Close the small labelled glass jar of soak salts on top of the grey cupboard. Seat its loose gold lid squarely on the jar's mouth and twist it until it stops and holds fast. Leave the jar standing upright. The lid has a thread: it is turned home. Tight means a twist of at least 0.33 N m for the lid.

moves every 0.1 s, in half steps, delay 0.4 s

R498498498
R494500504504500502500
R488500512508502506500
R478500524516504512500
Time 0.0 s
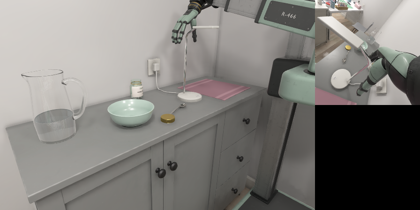C522 R533517497500600500424500435096t515488623i521606624m504606625r487607622e565472497

R469500533522504516500
R465498541526506520500
R463494543526506520500
R471494533522504516500
hold
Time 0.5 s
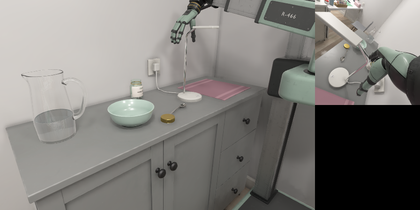C522 R532517498498600503424500435096t515488623i521606624m504606625r487607622e565472497

R492496506
R498498500
hold
hold
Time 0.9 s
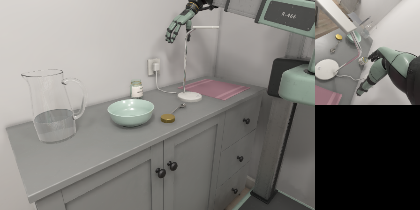C522 R525517507487597518422501438096t515488623i521606624m504606625r487607622e565472497

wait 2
R498498496
R496498494
hold
R498498496
hold
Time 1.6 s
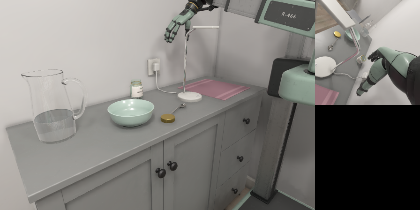C522 R525516508485597521422501438096t515488623i521606624m504606625r487607622e565472497

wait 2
Rr500498500
Ri501500500m501500500r500475500
Ri502500500m502500500r501445484
Ri502500500r502442458
Rr502464447
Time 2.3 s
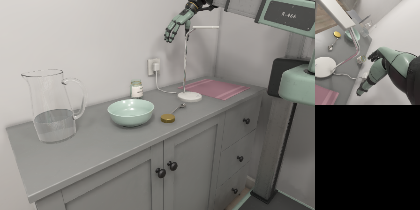C522 R524516508485597521422501438096t515488623i521606624m504606625r487607622e565472497

Rr501490466
Rr501499486
Rr501500496
R494496496500504500500t500502501i500495501m500498500
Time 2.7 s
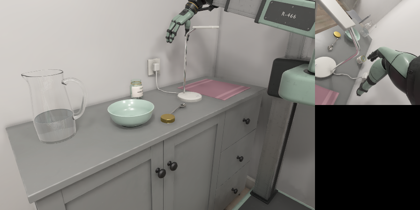C522 R524516508485597521422501438096t515488623i523605624m506606625r488551603e565472497

R478492488498518498500t500505501i500491501m500494500
R460488475496538498500t500508501i501490501m500491500
R441486463494558496500t500510501i501490500m500490500
R431486457494572496500t500510500i500490500m500490500
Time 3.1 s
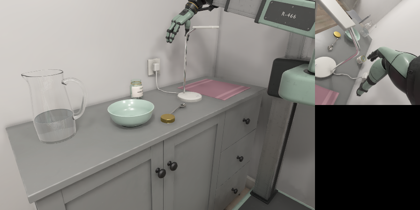C522 R524516508485597521422501438096t515488623i523605624m506606625r490540567e565472497

R425488455496578498500t500510500i500496500m500490500
R425494455498582500500t500504500i500497500m500495500
R425500453500582502500t500504500i500498500m500496500
R427506453502584502500t500508500i500496500m500497500r500500499
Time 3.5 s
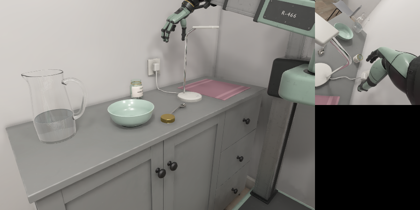C522 R518515504492597521409502458080t515498625i524591626m506595625r490540567e561471491

R431514455502584504500t500501500i500499500m500499500
R433520459504584506500t500503500i500498500m500498500
R435530463504584508500t500498500i500501500m501500500
R437536465504584510500
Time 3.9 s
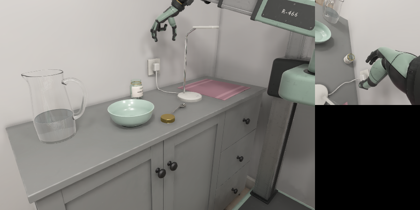C522 R505514497503598520400502505067t515506624i524587626m506588625r490540567e551470475

R439546469504584512500
R440554473502584514500
R442562479500582514500
R444568485498582514500
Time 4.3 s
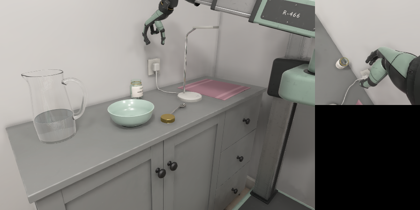C522 R496518491510598518412500547062t515509625i524585626m506586625r490540566e537474459

R446576491496580516500
R446582499494578516500
R450584505492572516500
R456582509490564514500
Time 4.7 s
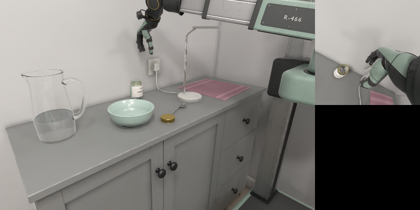C522 R484528486510599513450494586064t515508624i524586626m507586625r490540566e521482449

R466570509490552512500
R474554508492538508500
R486530504494522506500
R494512502498510502500
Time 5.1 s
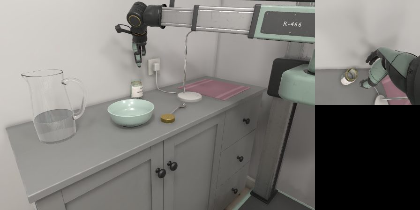C522 R476540486506600506488495599064t515507624i524586626m507586625r490540566e504493447

hold
hold
hold
hold
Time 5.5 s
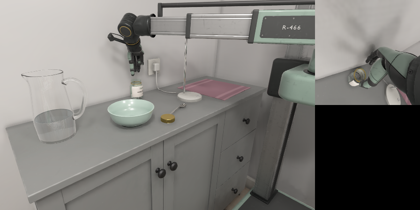C522 R471551487500600500515500599064t515507624i524586626m507586625r490540566e494501450

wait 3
R502524502
R502550504
R502564504
R502556500
R502534498
R502516498
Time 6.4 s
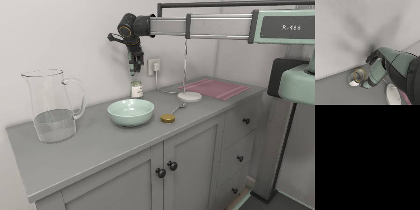C522 R471551488500600500516500599064t515507624i524586626m507586625r490540566e494501451

hold
Rt500501500i500499500m499498500
Rt500505500i500495500m499495500
Rt500508500i500492500m500492500
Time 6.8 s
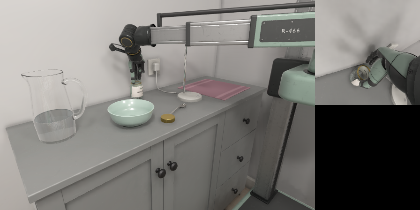C522 R472562488501600500516500599064t515507624i524586626m507586625r490540566e494510451

Rt500511500i500490500m500490500
Rt500511500i500490500m500489500
Rt500509500i500495500m500495500
Rt500499500i500499500m500499500
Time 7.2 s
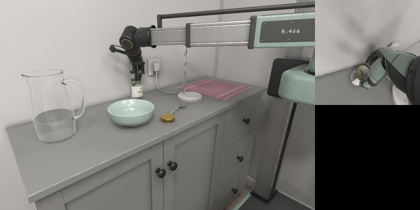C522 R472562488500600500516500599061t515509625i524584626m506584625r490540566e494510451

Rt500507498i499496499m500496498r500500499
Rt501515496i499492498m500492497r500500497
Rt501521496i499490498m500491497
Rr500500497
Rt501520496i499490498m500490497r500500497
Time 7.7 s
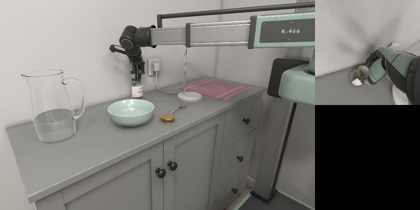C522 R472562488500600500516500599044t515516625i524575626m506575626r490540566e494510451

hold
Rr500500497
hold
Rr500501497
hold
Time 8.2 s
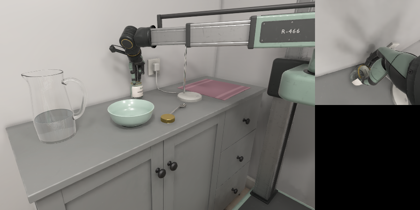C522 R472562488500600500516500599041t515518624i524574625m506574625r491540562e494510451

R500494496
R500490494r499501499
R500486484
R501484470
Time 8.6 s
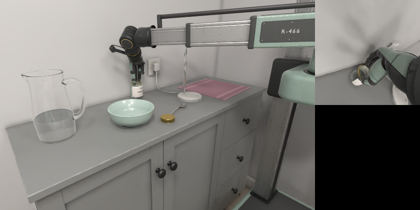C522 R472562488500600500516500599041t515518624i524574625m507574625r490541558e494510451

R503488458
R505494452
R505502456
R503506464
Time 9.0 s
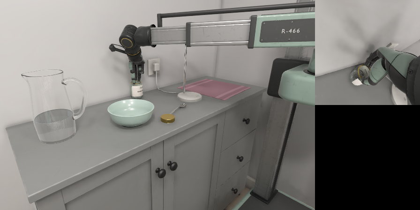C522 R472561487500600500516500599041t515518624i524574625m507574625r490542556e494510451

R500508478
R500508488
hold
hold
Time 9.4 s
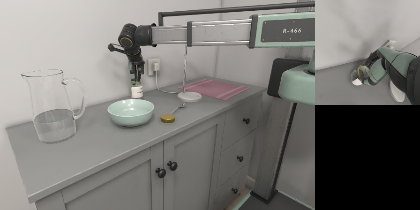C522 R472561480500600500516500599041t515518624i524574625m507574625r490542556e495509444

hold
R500498498t501515497i499492499m499492498r500501499
Rt500505500i500497500m500497500r500501500
Rt500499500i500501500m500501500r500499500
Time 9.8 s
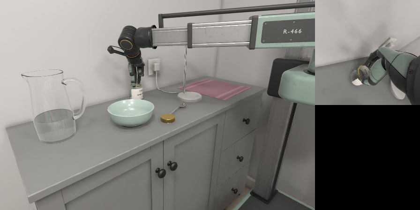C522 R472562478500600500516500599041t515518624i524574625m507574625r490542556e495510442

Rr500499501
Ri500501500m500501500
Rt500499500i500501500m500501500
Rt500497500i500503500m500503500
Rt500493500i500507500m500506500r500499502
Rt500492500i500509500m500509500r500499505
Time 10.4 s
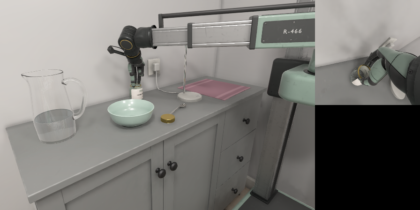C522 R472562477500600500516500599045t515516624i524576625m506576625r490542557e495510442

Ri500507500r500499505
Rr500499506
hold
R500494498r500500503
R502472496
R506446490500498500500
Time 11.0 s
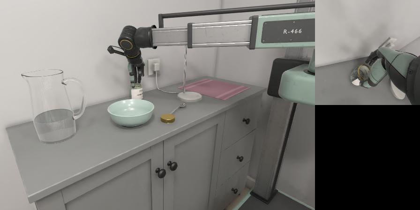C522 R472562477500600500516500599060t515509624i524584626m506584625r490541560e495510442

R523430464500484500500
R543430437500468500500
R562450409500456500500i499501500
R570474395500452500500
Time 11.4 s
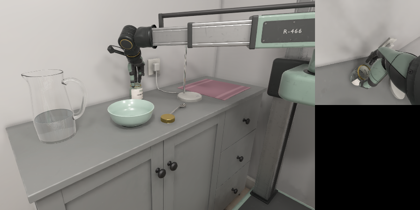C522 R472561477500600500516500599064t515507624i524586625m506586625r490540565e495509442

R572498387500450500500
R572512385500450500500
R572522385500448500500
R572528389498450500500
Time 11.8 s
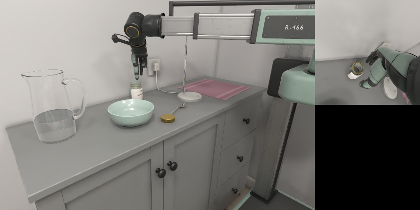C522 R478550469500600500501500600064t515507624i524586625m506586625r490540566e505500434

R562530403498456500500
R552528417498464500500
R543528427498468500500
R541532429498468500500
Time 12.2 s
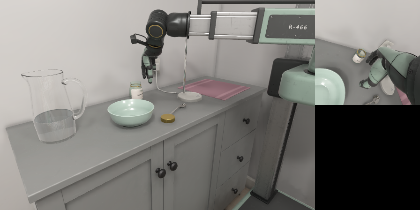C522 R490551449500600501471499596064t515507624i523586625m506586625r490540566e526501419

R543538429500464500500
R539544439500468500500
R531544453500472500500
R519534472498482500500
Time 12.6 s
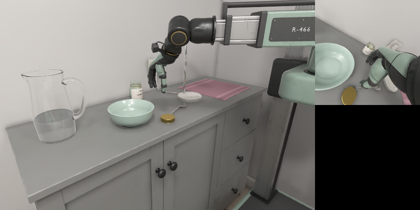C522 R500556434500600500449500586064t515507624i523586625m506586625r490540566e541505409

R508518486
hold
hold
hold
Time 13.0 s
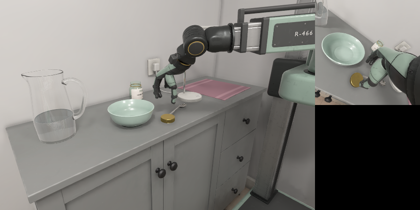C522 R506563423500600501434500575064t515507624i523586625m506586625r490540566e552511403

hold
hold
hold
R498500500
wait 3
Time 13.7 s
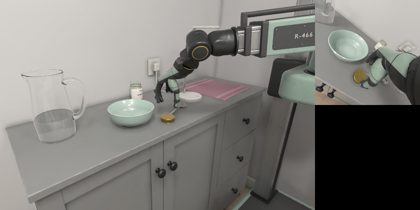C522 R507566421500600500431500572064t515507624i523586625m506586625r490540566e554512403

R502522502
R502544504
R502564506
R500568504
R500560500
R500544498
R500526498
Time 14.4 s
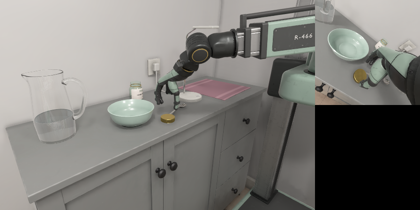C522 R508569422500600500431500572064t515507624i523586625m506586625r490540566e554515403

hold
hold
hold
hold
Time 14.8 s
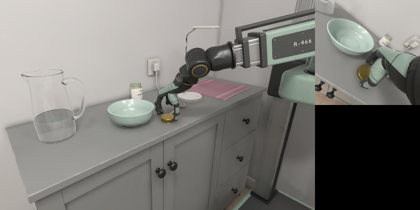C522 R508579422500600500431500572064t515507624i523586625m506586625r490540566e554523404

Rt500504500i500497500m500496500
Rt500507500i500493500m500493500
Rt500510500i500491500m500490500
Rt500511500i500490500m500490500
Rt500502500i500489500m500496500
Rt501514498i500494499m500493498r500500499
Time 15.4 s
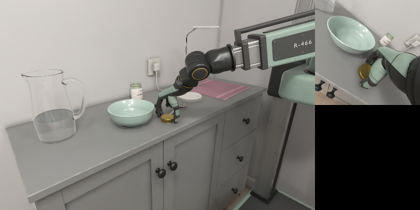C522 R508581422500600500431500572064t515507624i523586625m506586625r490540566e554524404

Rt502532492i499489497m499486495r500500497
Rt504546485i498483495m499481493
R500482500t504543486i498481496r500500497
R500452500t504544485i498477495m500476492r500500497
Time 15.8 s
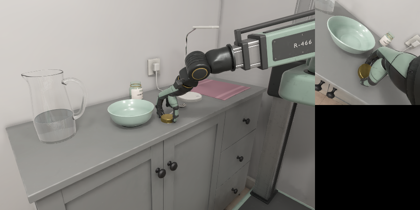C522 R508581422500600500431500572049t515513625i524576626m506577626r490540566e554524404

R496414502500498500500
R490380506500496500500t503544484r500501497
R478370524500490500500
R463376551500486500500t503544484i497479494m499477492r500501497
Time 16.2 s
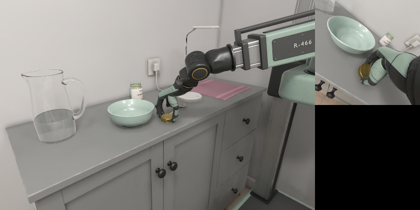C522 R508581422500600500431500572046t516516624i524576625m506577625r490540563e554524404

R445402581500482500500
R430434605500480500500t504543485i497479495r500501498
R420464619500482500500
R416486624502484500500
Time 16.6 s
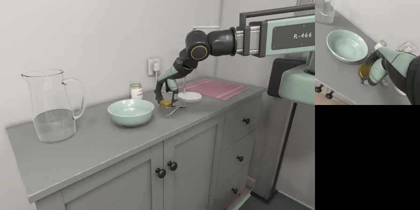C522 R506563424500600500429500571045t516516624i524576625m506577625r490541559e553510405

R414496626502484502500t503542486m500478493r500501499
R414502626502486502500
R416504622502486502500
R424504615500490500500
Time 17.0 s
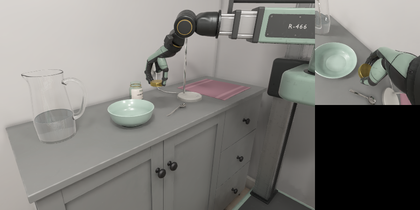C522 R496550440501600499422501562045t516516624i523576625m506577625r489542556e544500420

R434502597500492500500
R451500575
R467500547502496502500
R484500526
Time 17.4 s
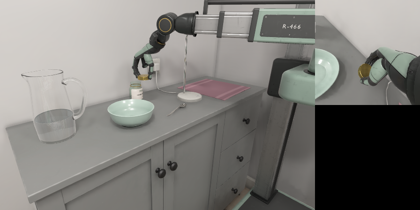C522 R484550459500600500417501556045t516516624i523576625m506577625r489543555e530500440

hold
hold
hold
hold
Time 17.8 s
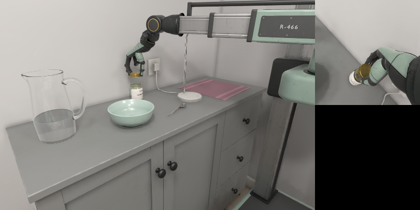C522 R473550476501600500415501552045t516516624i523576625m506577625r489543555e520500454

hold
Rt502541486i498480495
R500498496
hold
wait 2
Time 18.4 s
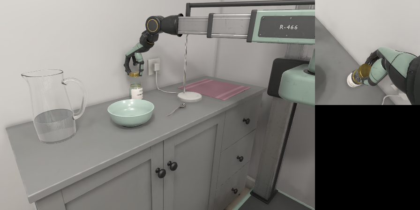C522 R472550478500600500414500551045t516516624i523576625m506577625r489543555e520500455

R498512496
R498526494
R498534494
R498532496
R500520498
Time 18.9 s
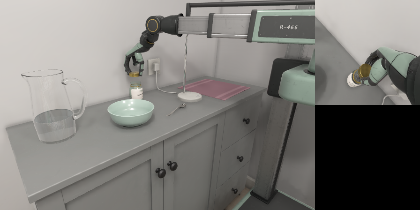C522 R472550477500600500414500551045t515516624i523576625m506577625r489543555e520500455

hold
hold
hold
R500500500
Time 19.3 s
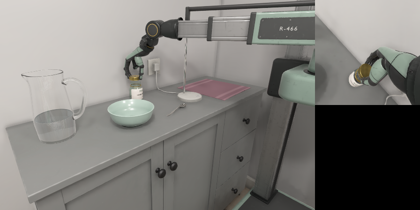C522 R472555477500600500414500551045t515516624i523576625m506577625r489543555e520504455

R502502500
R502506500
R500508498
R500510498
R500512498
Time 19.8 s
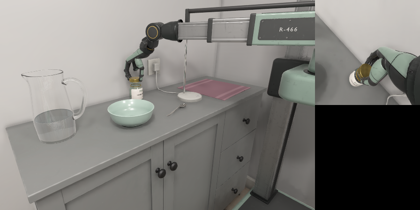C522 R472557477500600500414500551045t515516624i523576625m506577625r489543555e520506455

R500514498
R500518498
hold
Rt504542485i498480495
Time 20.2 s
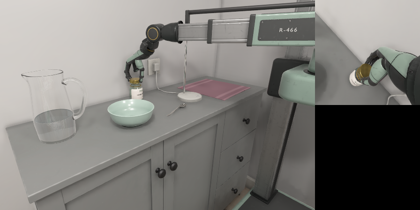C522 R472558477500600500414500551045t515516624i523576625m506577625r489543555e520507455

Rt504544485i498480495
hold
hold
R500506500
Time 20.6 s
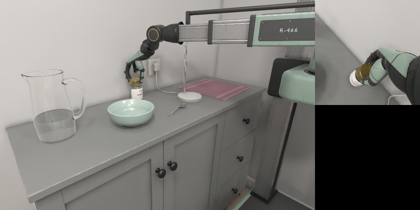C522 R472559477499600501414498551045t515515624i523575625m506576625r489543555e520508455

R500496500
R498492500
R496488500
hold
hold
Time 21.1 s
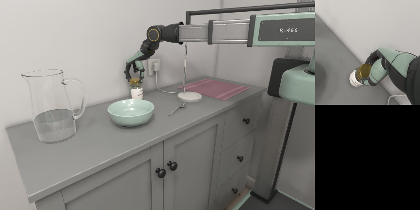C522 R472558477499600501414498551045t515515624i523575625m506576625r489543555e521508454

R498496498500500498500
hold
hold
hold
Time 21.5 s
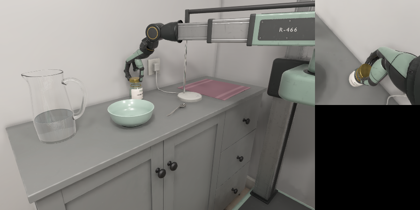C522 R472557477500600500414500551045t515516624i523575625m506576625r489543555e520506455

R500502500t505543485
R500506500
R500512500
R500514500
R500516500
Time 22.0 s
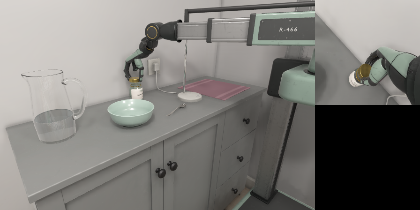C522 R472557477501600500414500551045t515516624i523575625m506576625r489543555e519506455

R500516500
hold
hold
R500512498
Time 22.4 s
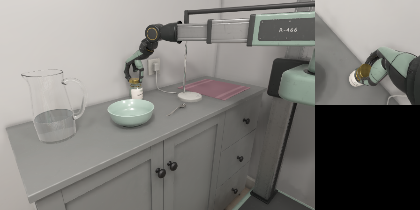C522 R472558477500600500414500551045t516516624i523575625m506576625r489543555e519507455

hold
hold
R498504498
R498496498
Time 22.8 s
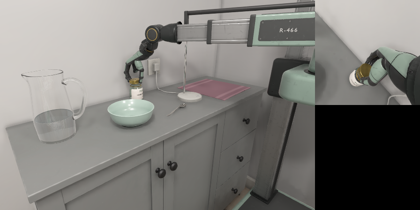C522 R472559478501600500414501551045t516516624i523576625m506577625r489543555e519508455

R500494498t502543485i498479495
R502494498
Rt501540487i498481496m500480494
Rt501532491i498485497m500483495
R500498498t501531492i498486497m500484495
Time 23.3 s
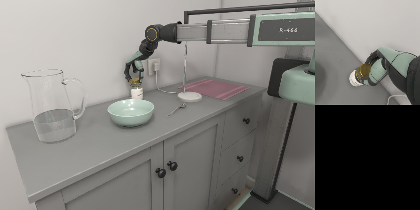C522 R472559478501600500414501551045t516516624i523576625m506577625r489543555e519507455

hold
hold
R500500496500500502500
R500500496502500504500t502535491i499484497m500482495
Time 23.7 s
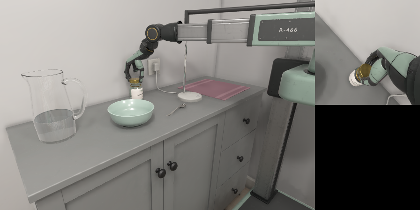C522 R472558478501600500414500551046t515516624i524576625m506577625r489543555e520507455

R500502496504500506500t503539488i498482496m500480494
R500504496504500506500t503543485i498480495m499478492
R500508498t504545484i498479495m499477492
R500510498
R500508498
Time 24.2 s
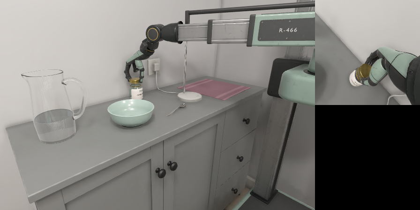C522 R472558477500600500414499551046t515515624i523576625m507577625r489543555e520507455

R500508498
Rt504542486i497481495m499478493
hold
hold
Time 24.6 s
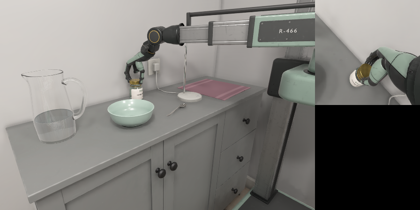C522 R472560477497600502414496551045t515516624i524575625m507577625r489543555e521509454

hold
R498504500500514500500
R498508500500532500500
R498510498500564500500
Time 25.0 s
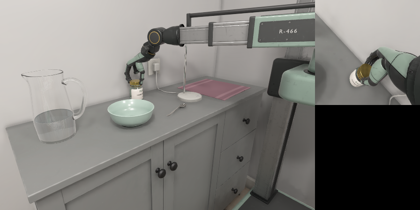C522 R472560477497600502414496551045t515516624i524575625m507577625r489543555e522510454

R498510498500592500500
R498510500500612498500
R498510500502620498500t506543485i498480495
R498510502502622498500
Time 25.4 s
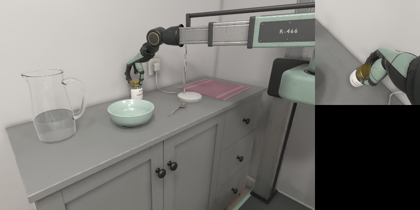C522 R472561477497600502420496560045t514516624i524575625m507577625r489543555e521510452

R500510500502622498500
R500510500500622498500
R500510500500620498500
R498510500500606498500
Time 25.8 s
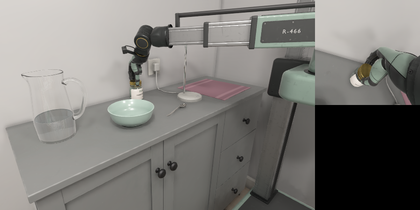C522 R472561477499600503471496596045t514516624i524575625m507577625r489543555e510510443

R498508500500584498500
R498508500500552498500t506542486
hold
hold
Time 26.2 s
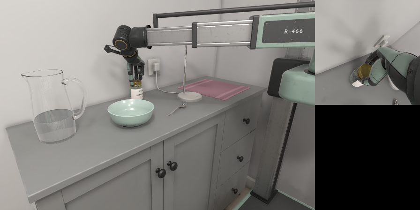C522 R472561478501600504532496595045t515516624i524575625m507577625r489543555e490510441

hold
hold
R498506498t503523495i498490498m499489497
R498502498t499500500i500499500m500499500
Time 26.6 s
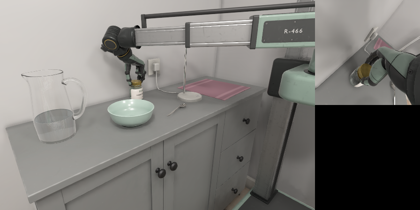C522 R472561478502600504565496576045t515516624i524575625m507577625r489543555e480511445

Rt500499500i500501500m500501500
hold
Rt501500500
R500500498500502500500i500501500m500501500
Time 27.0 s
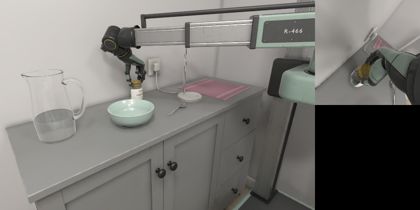C522 R472561478503600503565496576046t516515624i524576625m506577625r489543555e479511445

Rt500496500i500505500m500504500
Rt500494500i500508500m500508500r500498505
R500498500t499497500m500506500r500499505
R500494500500496500500i500502500m500501500r500499505
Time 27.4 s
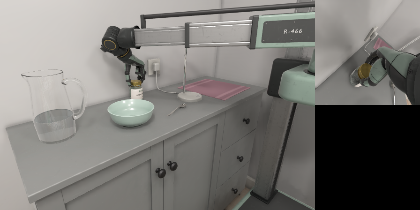C522 R472561478503600503565496576050t516513624i524577625m507579625r489543555e479511445

R502476498496484502500t500502500i499498500m500498500r500499505
R502458496492464504500t500503500r501498506
R504460496492434504500t500506500i500495500m500496500
R502476498496406504500t500509500i500492500m500493500
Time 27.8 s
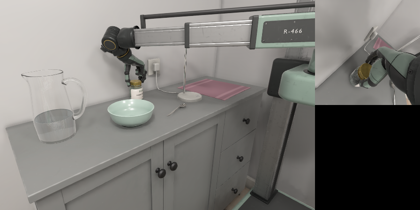C522 R472561478503600503566496575062t515508624i524584625m507586625r490542559e479511445

R502490498498388502500t500510500i500490500m500490500
R500496498500382502500t500504500i500495500m500495500
R500498498502380502500t500503500i500496500m500495500
R500498498502380502500i500499500m500498500
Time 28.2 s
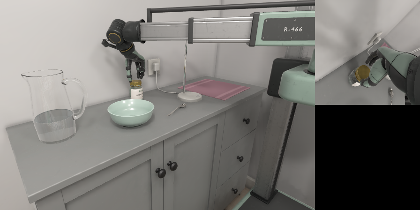C522 R472556477501600499545500589053t515513624i524581625m507582625r490540566e485505444

R500500498502380502500t501511498i499494499m500494498r500501498
R500498498500382502500t500501500i500499500m500499500r499500500
R500498500500400504500t500505499i500497500m500497499r500500499
R500498500500422504500t499496501i501502501m500502501r500500501
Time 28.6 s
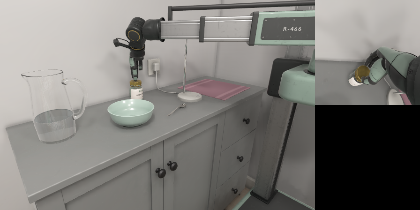C522 R472555477501600499478501597038t515520624i524573625m507574625r490540566e503504443

R500508500500452502500
R500518500
R500522500i500501500
R500522500500502502500
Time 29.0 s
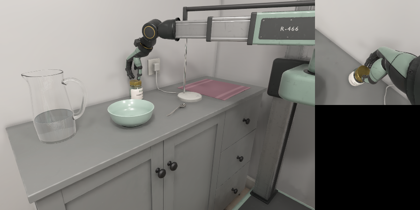C522 R472555477501600500423501564029t515525624i523569625m507570624r490540565e517504451

R500522498500522500500
R500524498498544498500
R500526498498574496500i499502501
R500526498498596496500
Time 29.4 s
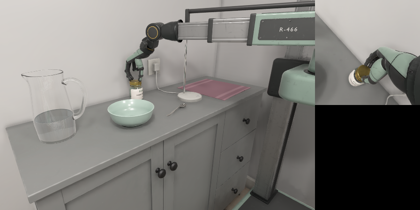C522 R472557477500600500414500551034t515522625i524571625m507572625r490541566e520506455

R500526498498610496500t501500500
R500526498498616496500t501499500m500500501
R500526498498616496500
R500526498496618496500t501499500i500502501m500500502
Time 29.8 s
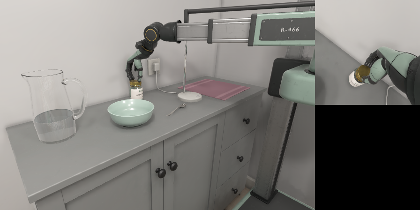C522 R472557477499600500432499573034t514522624i524571625m506572625r490541566e518507451

R498526498496618496500
R498526498496614496500
R496524496496602496500i500503501
R496524496496582498500i500504501m500502502
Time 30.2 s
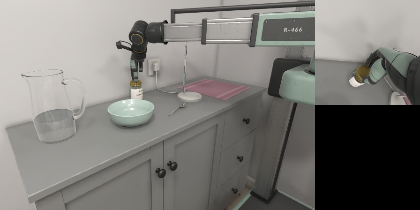C522 R472557477498600501491499600035t515522624i524571625m506572624r490541566e505507443

R496524496496554498500m500503502
Ri500505501
Rt500501500
Ri500505502m500503503
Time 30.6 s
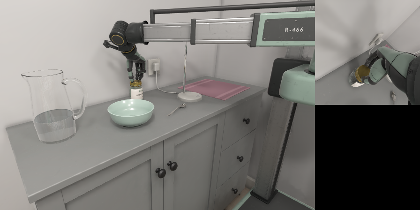C522 R473557478499600502546499589034t516521624i524570625m506570624r490541566e487507443

R498524498
hold
hold
R498510498t499497501i501507501m501505502
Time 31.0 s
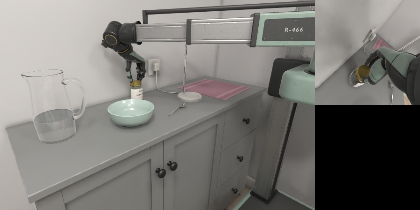C522 R472558477501600502565498576035t515522624i523571625m506571625r490541566e480507446

R498496498496498502500
R498490498496486502500t499496501i501508501m501506502
R498486500498466502500t500499500i500499499m500504501
R500488498498434502500t500501500i500495499
R500492498498406502500i500494499m500496499
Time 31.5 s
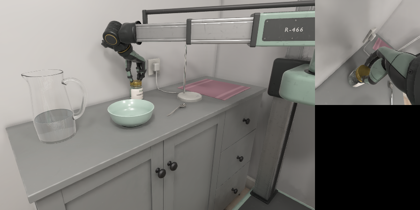C522 R473557477501600502565498576034t515523624i523572626m506572626r490541566e480507446

R500498498500390502500t500502500m500496499
R500498498502382502500m500497499
R502500498502380502500
R502498498502380502500
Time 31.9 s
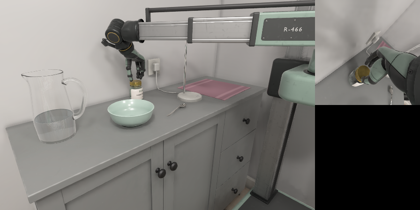C522 R472556477501600500551500586041t515520625i524575626m507576627r490541566e485505444

R502498500500380502500
R500498500500384502500
R500498500500400502500
R500498500502422504500
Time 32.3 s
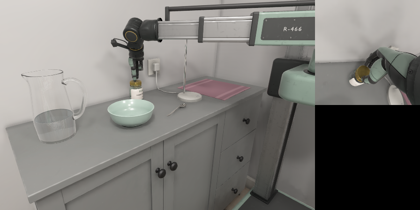C522 R472556477501600499486501599035t515522625i524572626m507572626r490541566e503505443

R500506500500452504500
R500518500
R498528498
R498532498500502500500
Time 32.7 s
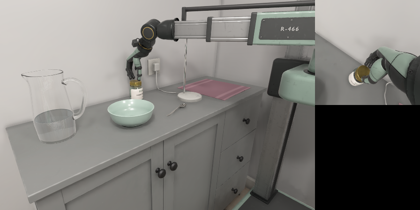C522 R472556477502600500427501568035t515522625i524572626m507572626r490541566e517504451

R500532496500520498500
R500534498498544498500t500500499
R500534498498574498500i499500500
R500534498498598498500t502500500
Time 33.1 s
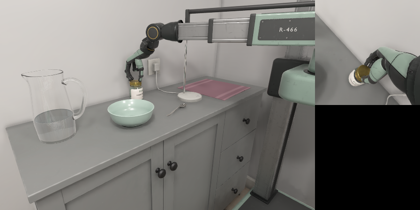C522 R472557478500600500414500552035t515522625i524572626m506572625r490541566e520506455

R500534498498612498500t501503500i499498500
R500534498498614498500t502509499i499495499m500498501r500500498
R500534498498604498500t502515498i499492499m500495500r500500497
R500532498498586496500t502518496i499490498m500493499r500500497
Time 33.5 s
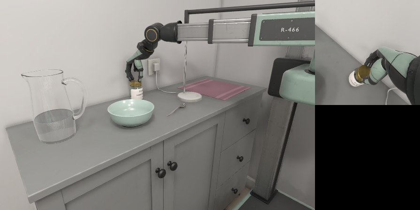C522 R472558477499600501427499568036t514521624i524572625m506572624r490541566e518507451

R500532498498556496500t503518496r500500497
R500532500t504515497i498491499m500498500r500500497
Rt505511498i497493499m500502501r500500497
Rt506508500i497494500m500504502r500500497
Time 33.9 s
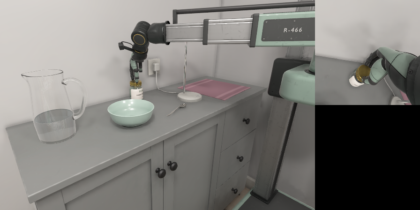C522 R472558477499600501481499598035t514522624i524572625m506572623r490541564e505507443

Rt506505500i497495500m500504502r500501497
Rt506503500i497496500m500505502
R502534500496508498500t505501501i498497501m500506502r500501499
R502536500496514498500t505500501r500500501
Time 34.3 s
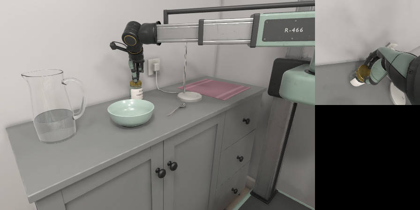C522 R472558477499600501504499600030t510524623i526572625m506566623r490541561e499508441

R502538500496526498500t505500501i498498500m500506502r500500503
R500538500496538496500t505499501m500506502r500499503
R500540498496548496500r500499503
R500538498496554496500t505500501m500505502
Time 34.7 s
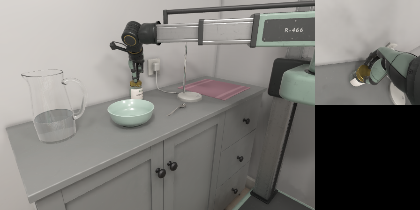C522 R472558477499600501504499600031t510524623i526572625m506567623r490542558e498507441

R500538498496556498500t506503500i497496500m500503502
R498538496496556498500t506504500r500501498
R498538496496546498500t506505500m500502502
Rt506506500i498495501r500500497
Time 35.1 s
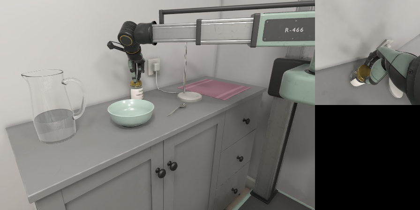C522 R472558478499600501518499598031t510524623i526572624m506568623r490541561e494508442

Rm500501502r500501497
Ri497495500
Rt507505500m500502501r500501498
Rt507503500i497497500
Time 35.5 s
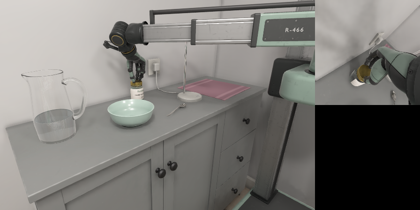C522 R473558478499600501550499587031t509524623i526573624m506569623r490541560e486508444

R498534496t507502501m500503502r499500500
R498510496t507499501i498499501m500504502r500499503
R500480494t507497501i498500501r500499505
R504440494t506491501i499504501m501508502r500499505
R512402492t502495501i499500500m501503501r500499506
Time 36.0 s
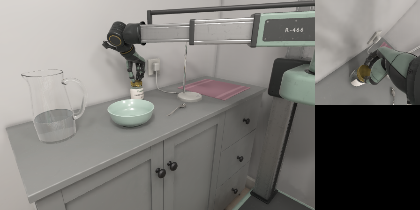C522 R472558478500600502553499585031t508525623i526573624m506569623r490542557e484508444

R526386486t500494501i499504500m500504501r500499505
R534394483t500498500i499501500m500501500
R536416481t500496500i500504500m500504500
R532438483t500493500i500507500m500507500
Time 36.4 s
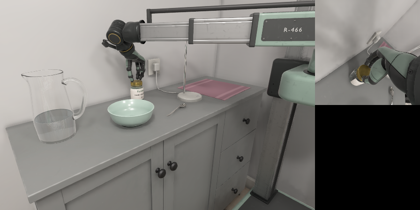C522 R472557477500600500554500584035t514523624i525574625m506572624r490541560e485504444

R522464488t500491500i500510500m500510500
Rt500489500i500511500m500511500
Rt500489500i500511500m500511500
hold
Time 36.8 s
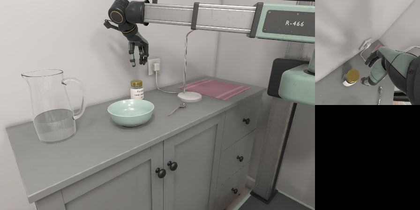C522 R477539475500600499554501584045t515517625i524577626m506577625r490540566e489489442

hold
hold
hold
hold
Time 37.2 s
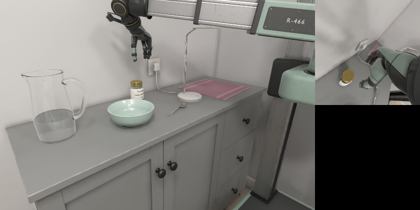C522 R480533474500600499554501584072t514504625i524591626m506591625r490540566e492485441

hold
hold
hold
hold
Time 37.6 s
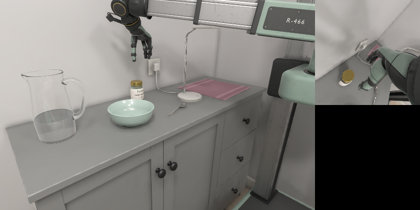C522 R480533474500600499554500584080t514500625i524594626m506594625r490540566e492485441

hold
hold
hold
hold
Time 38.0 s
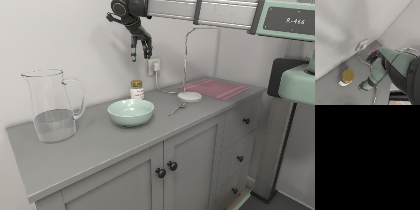C522 R480533474500600499554500584080t514500625i524594626m506594625r490540566e492485441

hold
hold
hold
hold
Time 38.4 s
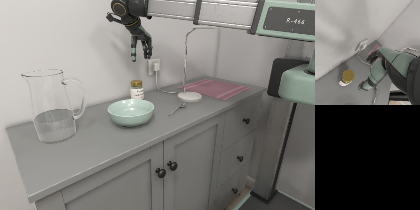C522 R480533474500600499554500584080t514500625i524594626m506594625r490540566e492485441

hold
hold
hold
hold
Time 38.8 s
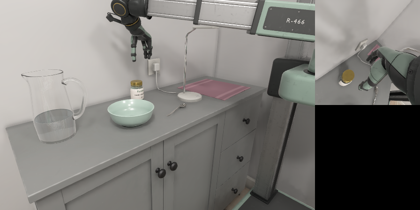C522 R480533474500600499554500584080t514500625i524594626m506594625r490540566e492485441

hold
hold
hold
hold
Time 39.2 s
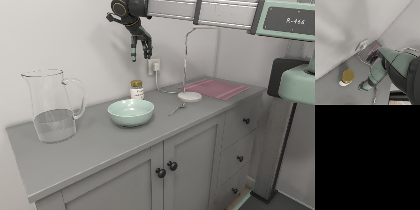C522 R480533474500600499554500584080t514500625i524594626m506594625r490540566e492485441

done
